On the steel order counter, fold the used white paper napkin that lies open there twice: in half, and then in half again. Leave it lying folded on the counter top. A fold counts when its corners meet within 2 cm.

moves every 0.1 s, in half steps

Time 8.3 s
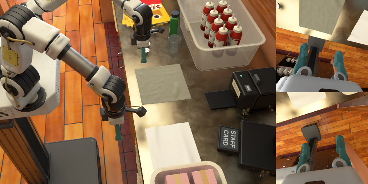C550 R479714392500600500515500401072e414625419 L501716484500600500515500401072e436653530

R497498501500500500472 L497498501500500500472
R506508501501504498500 L501500494502506496500
R518522500501508494500 L506504483506516492500
R529536501502512492500 L511508472511526487500
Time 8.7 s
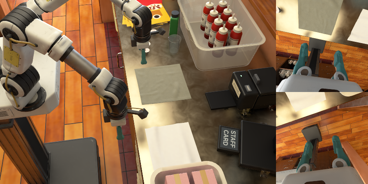C550 R481717392502600500511500401045e416626419 L502716482503600502508502400062e437653528

R535544501503514490500 L513510464511532486500
R537546502503516488500 L515512460512534484500
R538546505504516487500 L515514460512536484500
R535546506504516487500 L515518460512536484500
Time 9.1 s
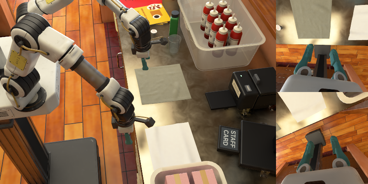C550 R489727392509600503501503400044e423629416 L505720474515599509485511402044e439655522

R534546508506518487500 L515518460511534483500
R533546509507518486500 L515520460511534481500
R535544510507518486500 L516522459513534482500
R533542509509520486500 L516524459512536484500
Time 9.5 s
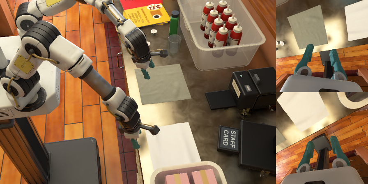C550 R496736393518598506489508401044e430634413 L509724466528595512464522409044e440657516

R533540509511522486500 L516524459512536484500
R532540511511522486500 L515526460511534483500
R531538513511522486500 L514528462511534481500
R531532513512522484500 L514528462513534482500
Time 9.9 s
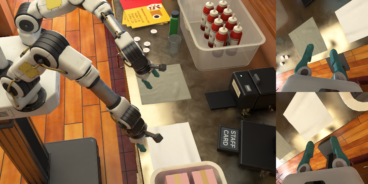C550 R503745395527596510475517405044e435639409 L512730458541590512447534422044e442661511

R531522513514524485500 L514530462512536484500
R530512512514524485500 L515530460512536484500
R531504510515526483500 L514530462511534483500
R531498510517526484500 L514530462511534481500
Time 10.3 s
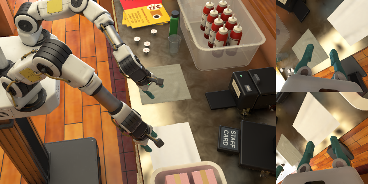C550 R510748397539591514462530412044e437643405 L516736450553584508435547440044e443665505

R531494510517528484500 L511532463511534483500
R529494510519528485500 L511532463512536484500
R530496508519528485500 L511532468512536484500
R529496505519530485500 L511530468511536483500
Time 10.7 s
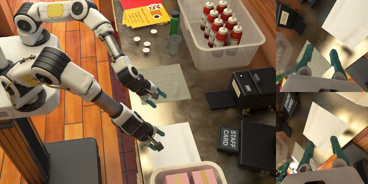C550 R516747398550585516450544426044e436645400 L519743442563578501429559461044e443670500

R528496502519530485500 L510530469511534483500
R527502500519530485500 L510530469511534483500
R526512497519532483500 L510530471512534484500
R524522496521532484500 L508528475512534484500
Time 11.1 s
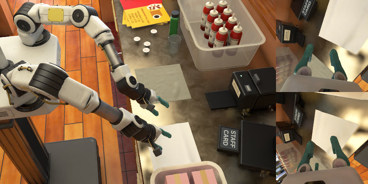C550 R522749398562577515440558444044e435651390 L521749436570571492429569484044e443674497

R523524493520532485500 L507528477511534483500
R523522489520532485500 L506526478511532483500
R521522488520534485500 L507526481510532485500
R519520485520534485500 L504524482510532485500
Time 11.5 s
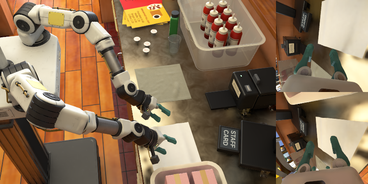C550 R527755396571570510436569467044e431666377 L523755431574564481435576505044e443679494

R518520482519532485500 L503522486510530485500e496516480
R517520479519532485500 L503520488509528486500e492510476
R514522476519534485500 L503518490507524490500e493512474
R510518476518532486500 L502518492505516494500e494518479
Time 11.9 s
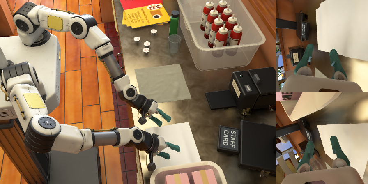C550 R530759391578563502438578491044e426685369 L524759428575559471444580520044e442681490

R508516479515526487500 L500514496e494516484
R504508487511516492500 Le495508487
R500504496504508495500 L497500501
hold
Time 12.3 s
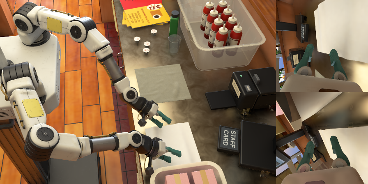C550 R531761389581559498441581502044e423694368 L525761427575559470445581522044e441683488

hold
hold
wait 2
R496494503 L496496505
R496494505 L493496505
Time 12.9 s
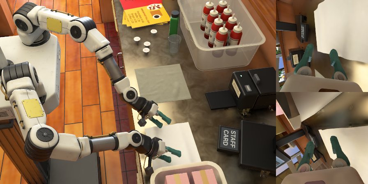C550 R531761389581559498441581502044e423695367 L524761428575559470445581522044e441683488

hold
L496496503
hold
hold
R497518501 L496518503
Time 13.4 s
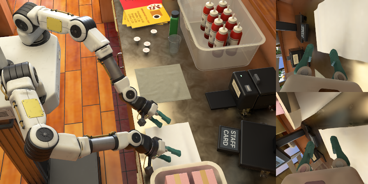C550 R531761389581559498441581502044e423695367 L524761428575559470445581522044e442682488

R497536501 L496536503
R497542501 L496544503
R496534505 L496534505
R483520516 L483520516
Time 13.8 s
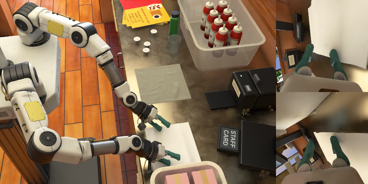C550 R531769389581559498441581502042e423701368 L524769428575559470445581521043e441689487

R467506531 L469506532
R451504545e469526491 L453504546
R444504555e462528491 L444504555e517462553
R440504560 L440504560
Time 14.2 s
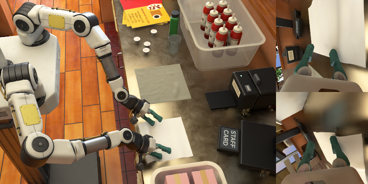C550 R521769398581558497442581501042e417705367 L515769437575559470445581521043e444682494

R440504560 L440504560
R448504552 L446504552
R457504543 L458504542
R474504525 L475504524
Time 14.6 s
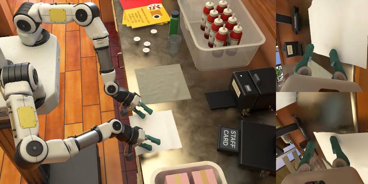C550 R513768407581558497442581502042e412708366 L506768445575559470445581521043e445676503

L489504513
L496504505
hold
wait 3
R496490505 L496490505
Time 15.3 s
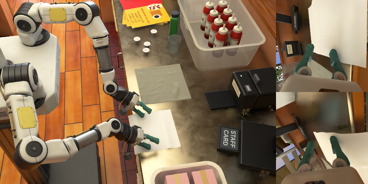C550 R512768408581559498441581502042e412708366 L505768446575559470445581521043e445675503

R488478505500500500500 L489478508501500498500
R473474505500500491500 L472474516498500490500e499482520
R454478504500500482500 L451478523494500481500
R439486506500500478500e412548502 L436486527491500478500
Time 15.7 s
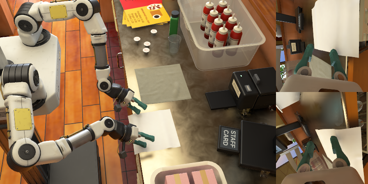C550 R506765408585553498447585502044e405709364 L499765449579552469451585520044e445672507

R434490503499500475500e404550509 L431492527491500478500
R434496503500500473500e400552518 L431498528491500478500
R436500504498500472500e397550528 L432502529490500475500
R438506503499500470500e406544534 L435508528487500472500
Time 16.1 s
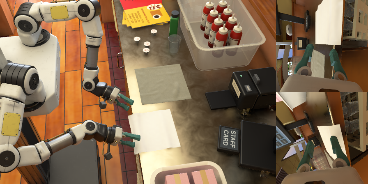C550 R493764409593537497463593501044e386718367 L486764455586537466465593514044e446674509

R444514502499500466500e419536538 L439516524486500469500
R454530498500500464500e438538541 L453530506487500467500
R467542495499500466500e464540538 L467542486487500467500
R478550494499500466500e498534523 L481548471487500467500
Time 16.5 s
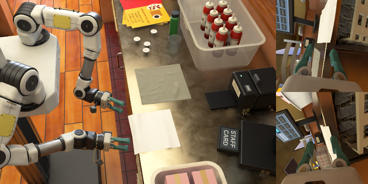C550 R485771408599515496485599501044e373726375 L478771454592515463486599506044e447689505

R492546494500498469500e530524508 L492544465488500470500
R517530497499498475500e559516493 L519530469491500478500
R543516499498498486500e574510489 L544518474494500486500
R548504501499500493500e561508494 L551506482
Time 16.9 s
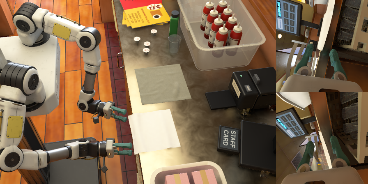C550 R488776406600501497499600500044e383729374 L481776449593501463499600500044e444704498

R537498502 L537498487
R517488502 L518490495
R501480503 L503480499
R493476501 L495476502
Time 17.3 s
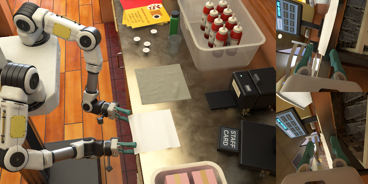C550 R493774407600500497500600500044e387730374 L486774447593500463500600500044e444703498

R491478500 L493478501
R496482500 L496482500
R500486500 L500486500
L502492501
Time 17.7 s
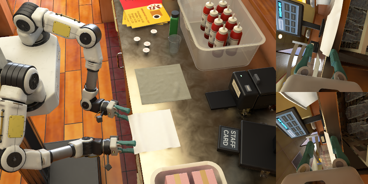C550 R493771406600500497500600500044e386728373 L486771447593500463500600500044e445700498

R499494502
hold
hold
hold
R499500502500500500460 L499500502500500500460
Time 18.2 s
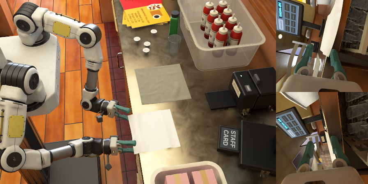C550 R493771406600500497500600500044e386728373 L486771447593500463500600500044e445699498

R499502502500500500460 L499500502500500500460
R499504502500500500460 L496504503500500500460
R497506501 L496506503
R496506503 L497506501500500500466
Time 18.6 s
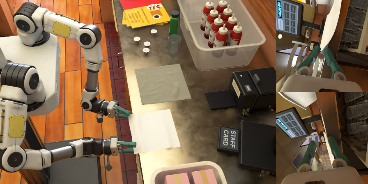C550 R493772406600500497500600500020e386728373 L486772447593500463500600500001e445700498

R496504503500500500468 L497506501
hold
R499500502
hold
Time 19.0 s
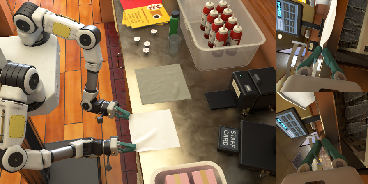C550 R493773407600500497500600500001e386729373 L486773447593500463500600500001e444701498

L499498502
R497498501
hold
hold
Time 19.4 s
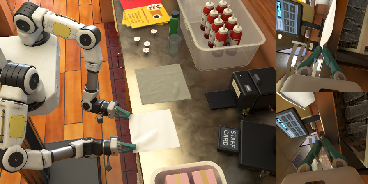C550 R493773407600500497500600500001e386729373 L486773447593501463500600500001e445701498

hold
R499490502501500507500 L497490501505500507500
R499480502501500516500e494476484 L500482500511498514500
R499466502504500524500e501454471 L502466501516498521500
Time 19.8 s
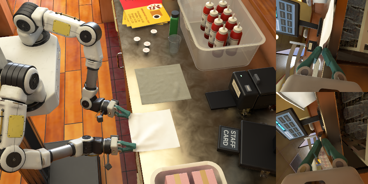C550 R493771406600507497493600501001e386727372 L486771447593508464493600505001e445697499

R501456503503500530500e507440463 L502456501521498526500
R501450503501500534500 L502450501516498532500
R501450503498500537500 L502452501506500534500
R501448503498500537500 L501448503498500537500e496416545
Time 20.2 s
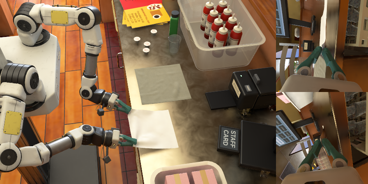C550 R494762406595530497470595501001e389713365 L487762447589531466472595513001e446680503

R501446503497500538500 L501446503495500538500
R501444503495500538500 L501444503495500538500
R503442504494500539500 L502440501495500538500
R504438502494500539500 L504436502495500538500
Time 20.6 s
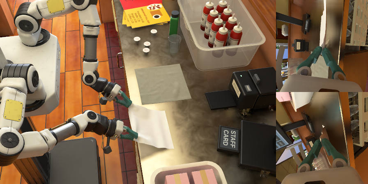C550 R494751407584554496446584498001e400689361 L487751447578551464449585510001e443664512

R505434503495500538500e550354529 L507434503495500538500
R509434504495502533500e542360542 L509434504494502535500
R511436505495502533500e536366558 L510436503495500533500
R512442503497500530500e529380568 L512444503496500531500
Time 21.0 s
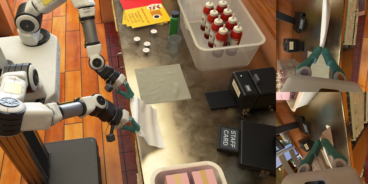C550 R496739407570572494428569495001e408662368 L489739447565567463431572507001e435649516

R514448503496500527500e524396570 L513450502496500527500
R517450502497502521500 L516452503497500521500
R521452503499502515500 L518454504497500514500
R518462504499500511500 L515464505499500511500
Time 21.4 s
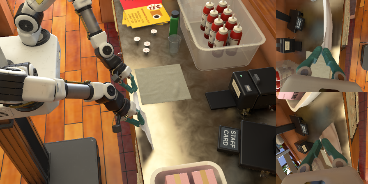C550 R499731408560579492420560494001e412644380 L493731448556573461422562506001e426639511

R512476503499500506500 L512474503499500506500
R505488503 L506484501498500504500
hold
hold
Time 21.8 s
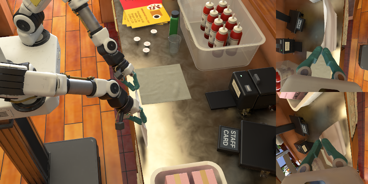C550 R501728408558581492419558494001e413642383 L495728447553575460420560506001e421636505

hold
hold
hold
hold
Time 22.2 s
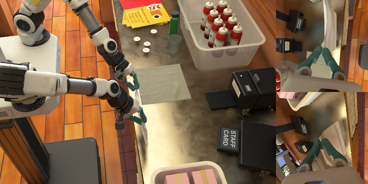C550 R501728408558581492419558494001e413642383 L495728448553575460420560506001e421636505

L496502503
L496502503
hold
hold
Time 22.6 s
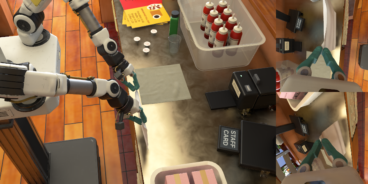C550 R501728408558581492419558494001e413642383 L494728448553575461420560506001e422636505

hold
hold
hold
hold
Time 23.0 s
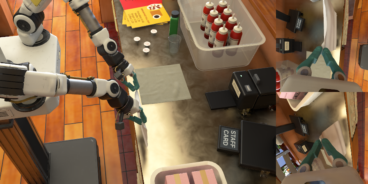C550 R501728408558581492419558494001e413642383 L494728448553575460420560506001e422636505

hold
hold
hold
hold
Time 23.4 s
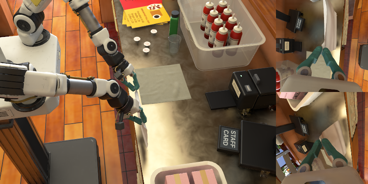C550 R501728408558581492419558494001e413642383 L494728448553575460420560506001e422636505

hold
hold
hold
hold
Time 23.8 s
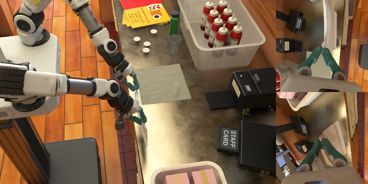C550 R501728408558581492419558494001e413642383 L494728448553575460420560506001e422636505

hold
hold
hold
hold
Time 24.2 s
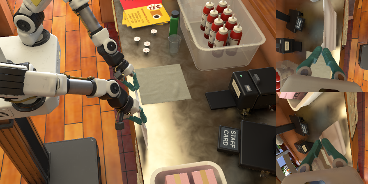C550 R501728408558581492419558494001e413642383 L494728448553575460420560506001e422636505

hold
R510512503 L510512503
R526526506 L524526505
R542542509 L542544509
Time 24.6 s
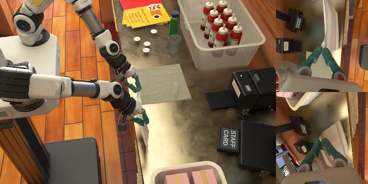C550 R503730408558581492419558494001e416645382 L496731448553575460420560506001e425639506

R553548510 L553550510
R556550509 L557550510
R553546510500500500500 L555544511
R548542510 L552540512
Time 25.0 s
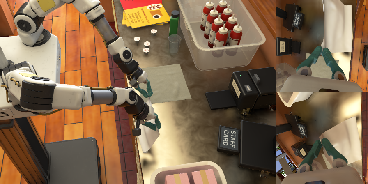C550 R516742410558581492418557494001e428655381 L509742450553575460420559506001e434649505

R548540510499500497500 L548540510499500497500
R545538508500500496500 L547538509500500496500
R541536507501500494500 L542536509501500494500
R529532505502500492500 L528532507502500492500
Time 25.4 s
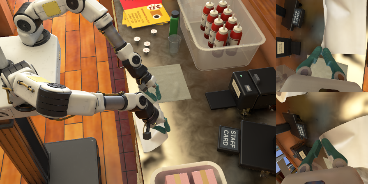C550 R525750411560580492420559494001e437663383 L518750451554574460421561506001e439658503

R512526503502500487500e510542489 L511528505502500487500e531548546
R489516499501500485500e490534475 L489518504501498485500e528542567
R470508497502500483500 L471508499502498483500e520536572
R455510496502500483500 L458508495502500483500e514534562
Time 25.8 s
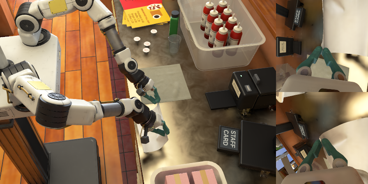C550 R523753411567574493426567495001e435670379 L516754451562569462427568507001e444666514

R451518496503500484500 L453514492502500483500
R460522496503500486500 L461520494501500485500
R475520497503500490500 L473520496501500489500
R487512500501500494500 L485514499
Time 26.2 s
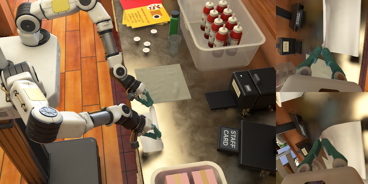C550 R516758410573568495432573496001e429677372 L509758450567564463434574508001e446672520

L493504501499502497500
hold
hold
hold
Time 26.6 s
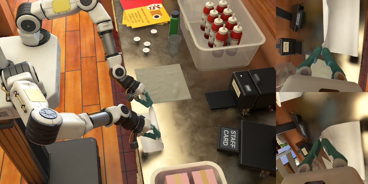C550 R516758410573568494432573496001e428678371 L509758450568563462434575508001e446673521

hold
hold
L499498502
hold
hold
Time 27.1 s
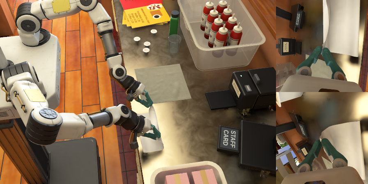C550 R516758410573568494432573496001e428678371 L509758450568563462434575508001e446673521

R497498501
hold
hold
hold
hold
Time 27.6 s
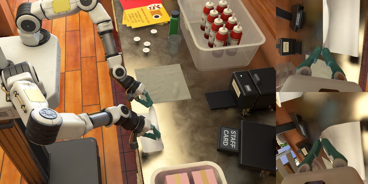C550 R516758410573568494432573496001e428678371 L509758450568563462434575508001e446673521

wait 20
R509490504499500502500 L510490503499500502500
R524482505500500504500 L524482505500500504500
R540476509499500506500 L540476509499500506500
R549476508498500508500 L548476510498500508500
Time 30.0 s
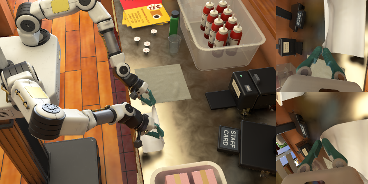C550 R520756411572570494430571496001e432675374 L514756450566565462432573508001e445670519

R555476511498500508500 L555478511498500508500
R556480512499500506500 L556482512498498508500
R556486512500500504500e540500537 L557486510499498506500
R556490509498500504500e538508536 L556490509
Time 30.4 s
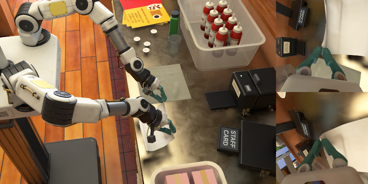C550 R532752413568573494427568495001e440671382 L526753452562568462428569507001e444668510

R545496508 L545494508
R530502506 L530500508500500500500
R513502504 L514500507
R503498504
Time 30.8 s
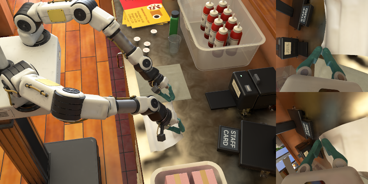C550 R540753414567574493426567495001e445673387 L533753453562569461428569507001e444670501

L496498503
hold
hold
hold
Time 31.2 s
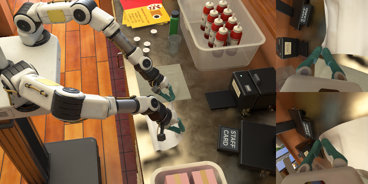C550 R540753414567574493426567495001e445673387 L533753453562569462428569507001e444670501

hold
hold
L496498505
hold
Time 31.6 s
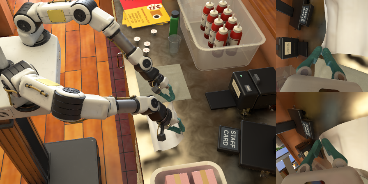C550 R540753414567574493426567495001e445673387 L533753453562569462428569507001e444670501

hold
hold
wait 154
R487498500 L486500502
R474500498501500498500 L473500500501500498500
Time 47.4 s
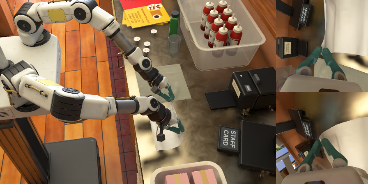C550 R538753413567574493426567495001e444673386 L532753453562569462428569507001e444670502

R462502497 L462502497
R455506496500500496500 L453508495500500496500e508502548
R455514496502500492500 L453516495500500491500e512518553
R460522496503500490500 L458520495501502489500e512528553
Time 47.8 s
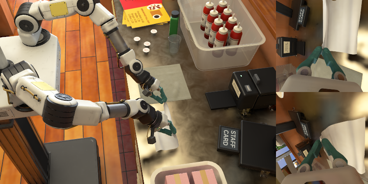C550 R530755412570571494429570496001e439673381 L524755452565566463431572507001e445670512

R470520497503500490500 L470516497501502489500e509528536
R479516498 L480514499e507524523
R488508501500500496500 L489508499500500496500e504516511
Le502510505
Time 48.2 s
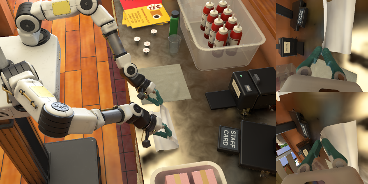C550 R527758412573568495432573496001e436678377 L520758452568564463434575508001e447674517

hold
hold
hold
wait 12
R488506501500500496500 L487508500499500497500
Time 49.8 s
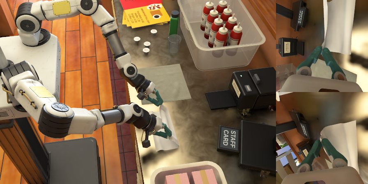C550 R527758412573568494432573496001e436679377 L520758452568563463434575508001e447675518

R477518498501500494500 L474518498501500494500
R466528497501500489500 L461528499501500489500
R460534496502500487500 L453532495503500486500
R455538496503500486500 L452538494501500485500
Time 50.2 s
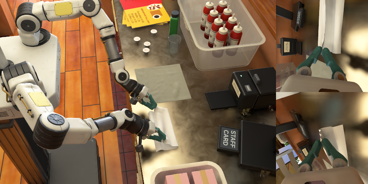C550 R521764411578562495437578497001e431686372 L513764451572559463440579509001e447680521

R455536496502500487500 L454538493500500487500
R462530497501500489500 L462532495500500491500
R472522498502500492500 L472522498501500494500
R485512499 L485510499
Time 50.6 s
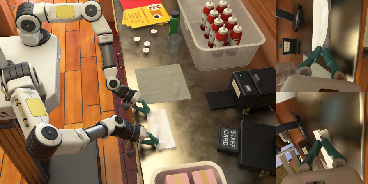C550 R514770410582557496443582498001e425695368 L507770450575555464445583509001e448686521

hold
hold
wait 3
L499496502
hold
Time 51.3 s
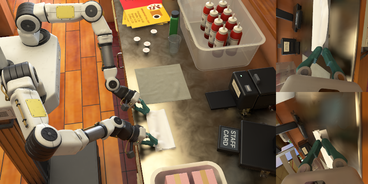C550 R514770410582557496443582498001e424696368 L506770449576554464445583509001e448686521

hold
L497498501
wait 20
R497496501500500500517 L497496501501500498521
hold
R497494501 L497496501
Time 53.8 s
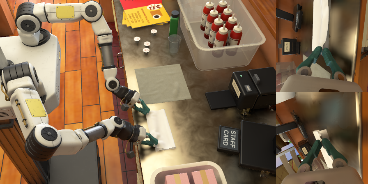C550 R514770410582557496443582498002e424696368 L506770449576554464445583510001e448686521

R496494503 L496496503
R489496504 L490496506
R480496504 L484496510
R467496504 L471496515
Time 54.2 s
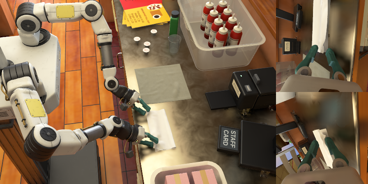C550 R512770410582557496443582498018e423695367 L505770450576554464445583510022e448686521

R456496503499500497500 L462494519499500502500e498494523
R453498501500498491500 L463486517493496510500
R454498502501496485500e443534484 L473478509486494520500
R458498500502494477500 L486476502482492527500
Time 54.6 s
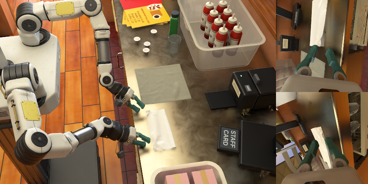C550 R504769410585553497447585497018e415698365 L499767453573557463440580505022e447682526

R459500498504492473500 L498474495482490531500
R462500495503492470500 L506474487482490531500
R462500495504490469500 L516474481480490532500
R465502494504490469500 L522476477480490532500
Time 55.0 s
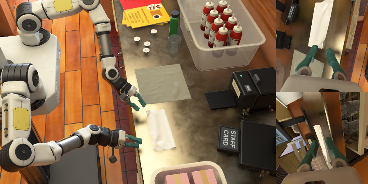C550 R496769409593536503464593497018e399708363 L500763450562567460424565491022e446676527

R468502493504490469500 L526478475480490532500e498474468
R470502492504492469500 L531482473482490533500e497472452
R473504491504492469500 L530490470482490533500e493466423
R479504492503492470500 L530496470483490530500
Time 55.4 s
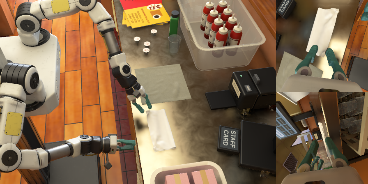C550 R491770408598518508482598498018e386717367 L505760446551573455414547479022e446671517

R483502494504492473500e491518509 L533496474482490527500e465460347
R487500496503492479500e502510505 L542482469480490523500e461488352
R489502495502494487500 L543484467481490526500e472526393
R495504497499496493500 L537498469481490531500e493560437
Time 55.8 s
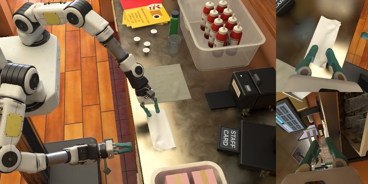C550 R488771406599502514498600500018e386719368 L514759438539575447408524468022e440668491

R501504498 L535518475482490533500e505586467
R506502501 L530526479484490528500
R511498501 L525532485489492519500
R508498502 L514528494492496512500
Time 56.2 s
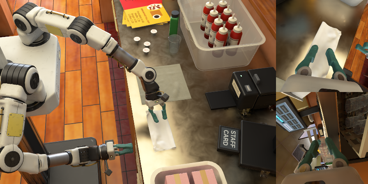C550 R489772406599500515500600500018e387720368 L520762433528576441408504462022e441685487

L506518501
hold
L499502506500498500500
L497500505
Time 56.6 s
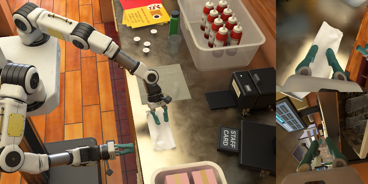C550 R490772405599500515500600500018e388720368 L522765432526576440408500461022e442691487

hold
hold
hold
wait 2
L496498505
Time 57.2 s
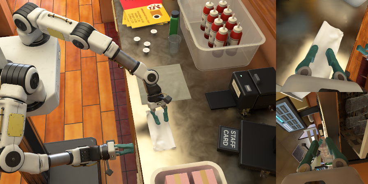C550 R490772405599500515500600500018e388720368 L522765432526576440408500460022e442691488

hold
hold
hold
R501498498500500500522 L498520499
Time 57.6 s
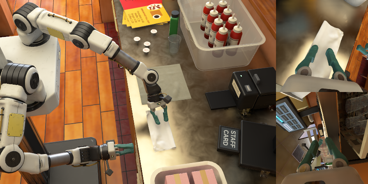C550 R490772405599500515500600500018e388720368 L521765432526576440408500460022e442690488

R505498498 L499542497
R510498498 L498548499
R513498502 L495536502
R510498503 L484520501
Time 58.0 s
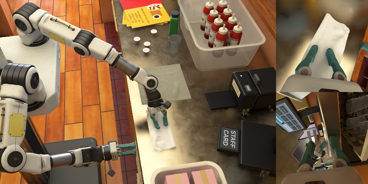C550 R493772405599500515500600500040e389720368 L521774432526576440408500460022e441701489

R507496503 L472506498
L460504496
R501498503 L452504494
L447504494500502500500
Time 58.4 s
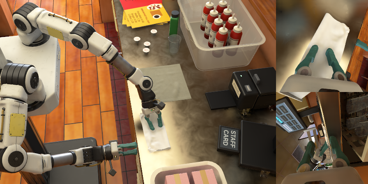C550 R494772405599500515500600500040e390721368 L514774431526575440408500460022e441691487

L447504494
L447504494
L448504493502502501500
L452504494502504501500
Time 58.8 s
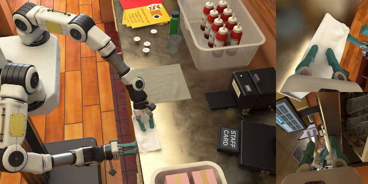C550 R494772405599500515500600500040e390721368 L505774429526575439408500461021e441681488

L458504495e496480498
L472504498
hold
hold
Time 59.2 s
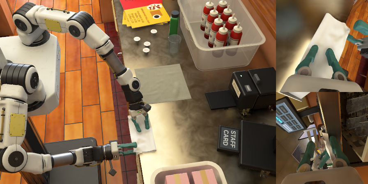C550 R494772405599501515500600500040e390721368 L501774428525575439408500462021e441678488

hold
hold
R497498501501500498460
R497500501
R497504501
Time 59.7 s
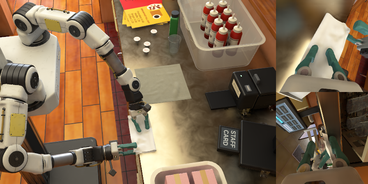C550 R494772405599500515500600500038e390721368 L501774428525575439407500462022e441678488

R499506502
R499506502
R499506502
hold
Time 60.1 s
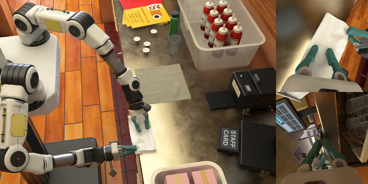C550 R494773405599500515500600500001e391722369 L501774428525575439407500462022e441678488

R497500501
hold
hold
hold
hold
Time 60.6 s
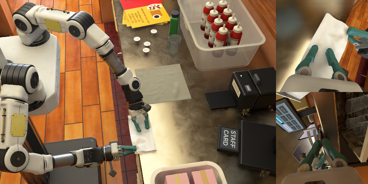C550 R494774405599500515500600500001e391722369 L501774428525575439407500462022e441678488

hold
hold
hold
hold
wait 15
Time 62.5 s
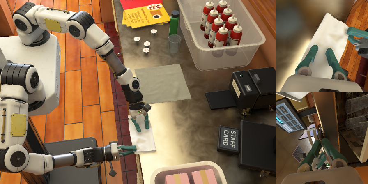C550 R494774405599500515500600500001e391722369 L501774428525575439407500462022e441678488

hold
hold
hold
hold
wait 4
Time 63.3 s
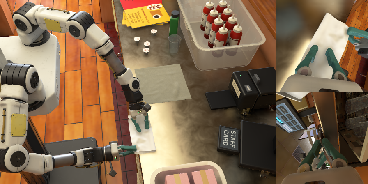C550 R494774405599500515500600500001e391722369 L501774428525575439407500462022e441678488

hold
hold
hold
hold
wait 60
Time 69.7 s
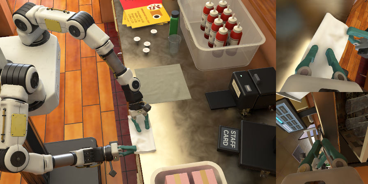C550 R494774405599500515500600500001e391722369 L501774428525575439407500462022e441678488

R499490502487502498500
R498482504475502497500e487498500
R497472505458500495500e481494498
R496464509448498493500e479490497
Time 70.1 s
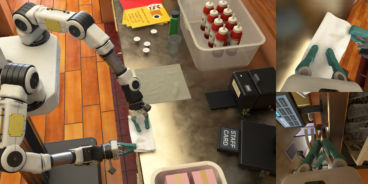C550 R493770406599500514502598480001e389721369 L501774428525575439407500462022e441678488

R496460513442500492500
R496460518440500491500
R494462522440500491500
R494464526438498490500e487496498
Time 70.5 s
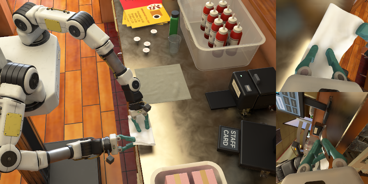C550 R493763409599501514508582443001e386719368 L501774428525575439407500462022e441678488

R492466530438500490500e488502501
R493470532440500491500e493502501
R493472537440500491500e499502502
R492476539440500491500e504500500 L496500503
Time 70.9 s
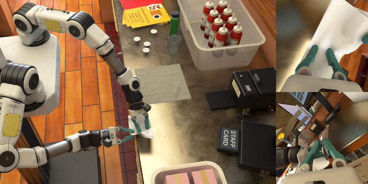C550 R492757415599500514512551415001e384720368 L501774428525575439407500462022e441678488

R491480540440500491500e509502500 L496490509
R491484542438500490500e513504500 L495476515500502500500
R492486545440498491500e518504500 L494460530502508501500
R492490545440500491500e522504500 L491450547504514502500
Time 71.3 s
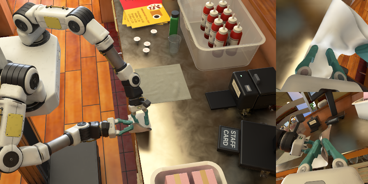C550 R490754423599500515514512402001e386720368 L501769432523576439406500465022e441674490

R492494545440500491500e526506502 L487444563505516503500
R492498545437500492500e528510502 L486442569505518503500
R490502544439500493500e529512505 L487442563505518503500
R490506544440500491500e530512506 L490440548505518503500
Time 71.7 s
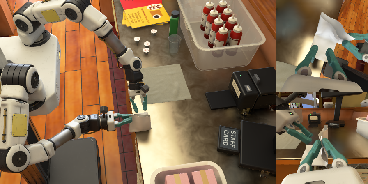C550 R489755432599500514514470406001e392722369 L498757445515578440403500476022e439662495

R491510542440500491500e533514509 L492440525505518503500
R492514539440500491500e533516509 L496448505505518503500
R491516536440500491500e531516510 L501458485506512501500
R492518534440500491500e530516512 L501470470506506501500
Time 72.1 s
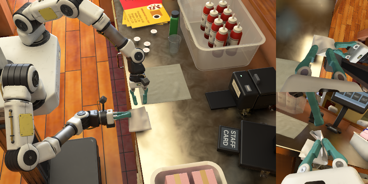C550 R488758439599500514511434425001e398725371 L498748445509581442401500485022e436657494

R493522532439500493500e529516514 L503488462506502501500
R492526530439500493500e529514514 L502508459
R492528525440500491500e526514515 L502528463504500500500
R494528522440500491500e526512515 L503542466504500500500
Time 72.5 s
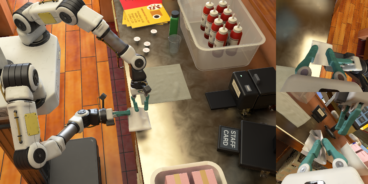C550 R487762444599500515507412454001e404728374 L499750437508582444401500486022e435661488

R497530516440500491500e523510513 L502554472504500500500
R497530512444500493500e519508511 L502558479504498500500
R497524507454500493500e516506508 L501564485504498500500
R496518505464500496500e513504506 L498564490
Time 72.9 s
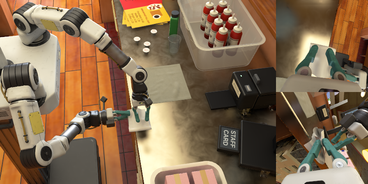C550 R487769446599500515501400493001e408730376 L500763432507585447401499486022e437671484

R496510503479500497500 L498558495
R496504503489500499500 L498550499
L497540501
L497526501
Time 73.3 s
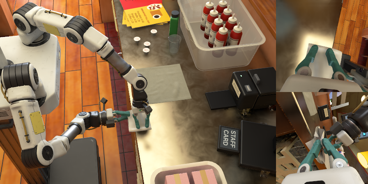C550 R486770446599500514500400500001e409730377 L500773431507585447401500486022e439680483

L497514501
hold
hold
hold
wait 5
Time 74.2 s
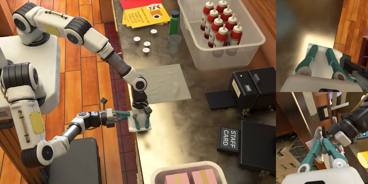C550 R486770446599500514500400500001e409730377 L500774431508585447401500485022e439682484

hold
hold
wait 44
R499498502500500500514
hold
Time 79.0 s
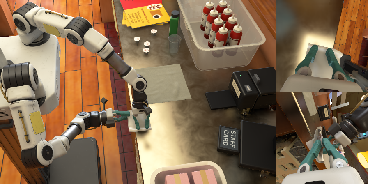C550 R486770446599500514500400500001e409730376 L500774431508585447401500485022e439682484

hold
hold
hold
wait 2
R493498501
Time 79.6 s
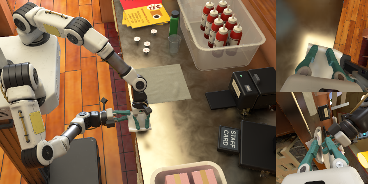C550 R486770446599500514500400500015e409730377 L500774431508585447401500485022e439682484

R485496499
R472494498 L505500504
R458492495 L513500506
R452492490 L527502509
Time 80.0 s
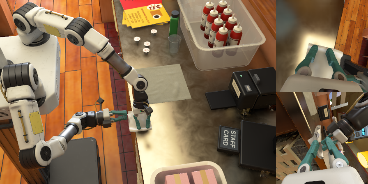C550 R481769446599501515501400500015e407729375 L502774431508585447401500485022e439683484

R457490483e479482483 L541502511
R469488481e482482482 L548502515
R481488480e486482484 L548500512
R489490486 L535500510
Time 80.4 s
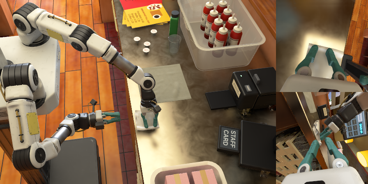C550 R475768442599501515501400500015e404725371 L510774433507585447401500486022e441695486

L519496507
L506486505501500498500
L499470506503500499500
L490456515506500501500
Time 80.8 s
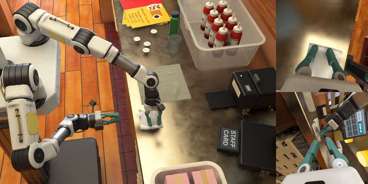C550 R475767441599501514501400500015e403724371 L513772434508585448401500485022e441697488

L479448525508500502500
L471458541511500501500
L466476557513500502500
L468494560510500503500
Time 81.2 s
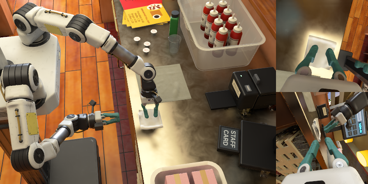C550 R475767441599500514500400500015e403724371 L509764441508588454401501485022e440679486

L476506553507500503500
L487510536
Le497500496
hold
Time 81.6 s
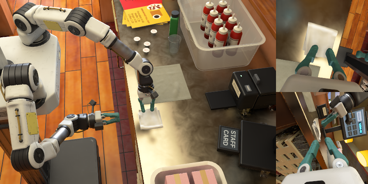C550 R475767441599500514500400500015e403724371 L506766449506590456401500485022e440674488

hold
hold
L502500510500500500540
L506504516
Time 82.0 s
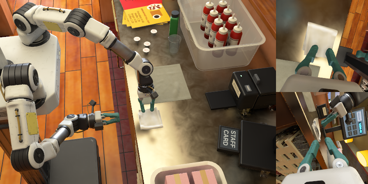C550 R475767441599500514500400500015e403724371 L506766449506590457401500485022e440675487

L503510517
L499514511
L496522503
L497526496
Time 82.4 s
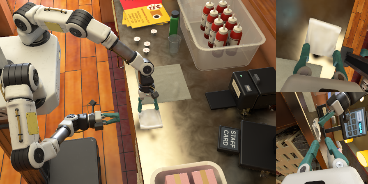C550 R475767441599500514500400500015e403724371 L507769451506590457401499485062e441677488

L498530495
L498528495
L499518497
hold
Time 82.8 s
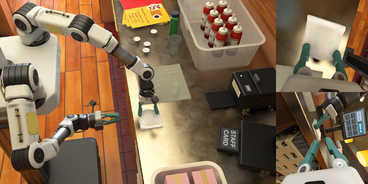C550 R475767441599500514501400500015e403724371 L507774449506590457401500485062e442682488

hold
hold
R499500502500500500534 L496486503
L496466505
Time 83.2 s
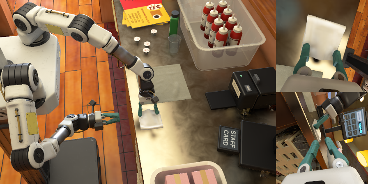C550 R475767441599500514501400500015e404724371 L507774449506590457401500485062e441681488

R497498501 L491438509
L485418517
L478410527
L474412534e473418509
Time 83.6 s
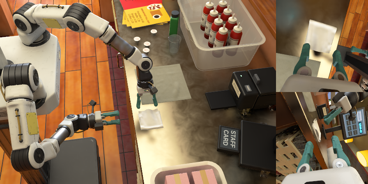C550 R475767441599500515500400500049e403724371 L505760452507590456401500485062e439668489

L471418541e470422512
L467426546e467428517
L467438544
L473452538
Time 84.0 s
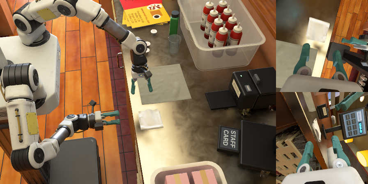C550 R475767441599500515500400500049e403724371 L499745460507590456401500485062e432653493

L482472523
hold
hold
L498498504
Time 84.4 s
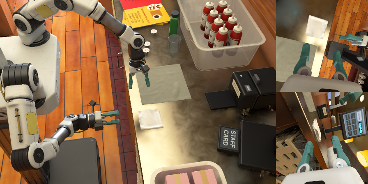C550 R475767441599501514501400500049e403724371 L497742463506590457401500485062e431650494

hold
hold
hold
hold
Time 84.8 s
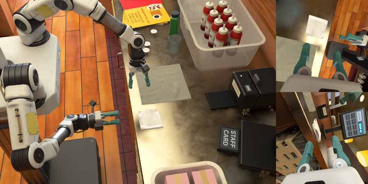C550 R475767441599500514501400500049e403724371 L497742463506590457401500485062e431649494

hold
hold
hold
hold
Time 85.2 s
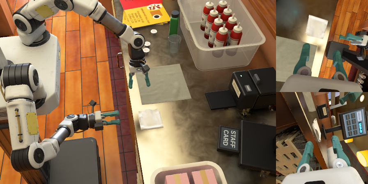C550 R475767441599501514501400500049e403724371 L497742463506590457401500485062e431649494

L497498501
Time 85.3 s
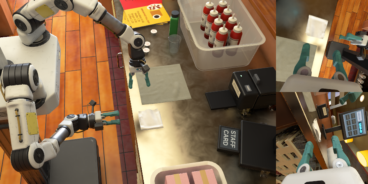C550 R475767441599500514501400500049e403724371 L497742463506590457401500485062e431649494

done
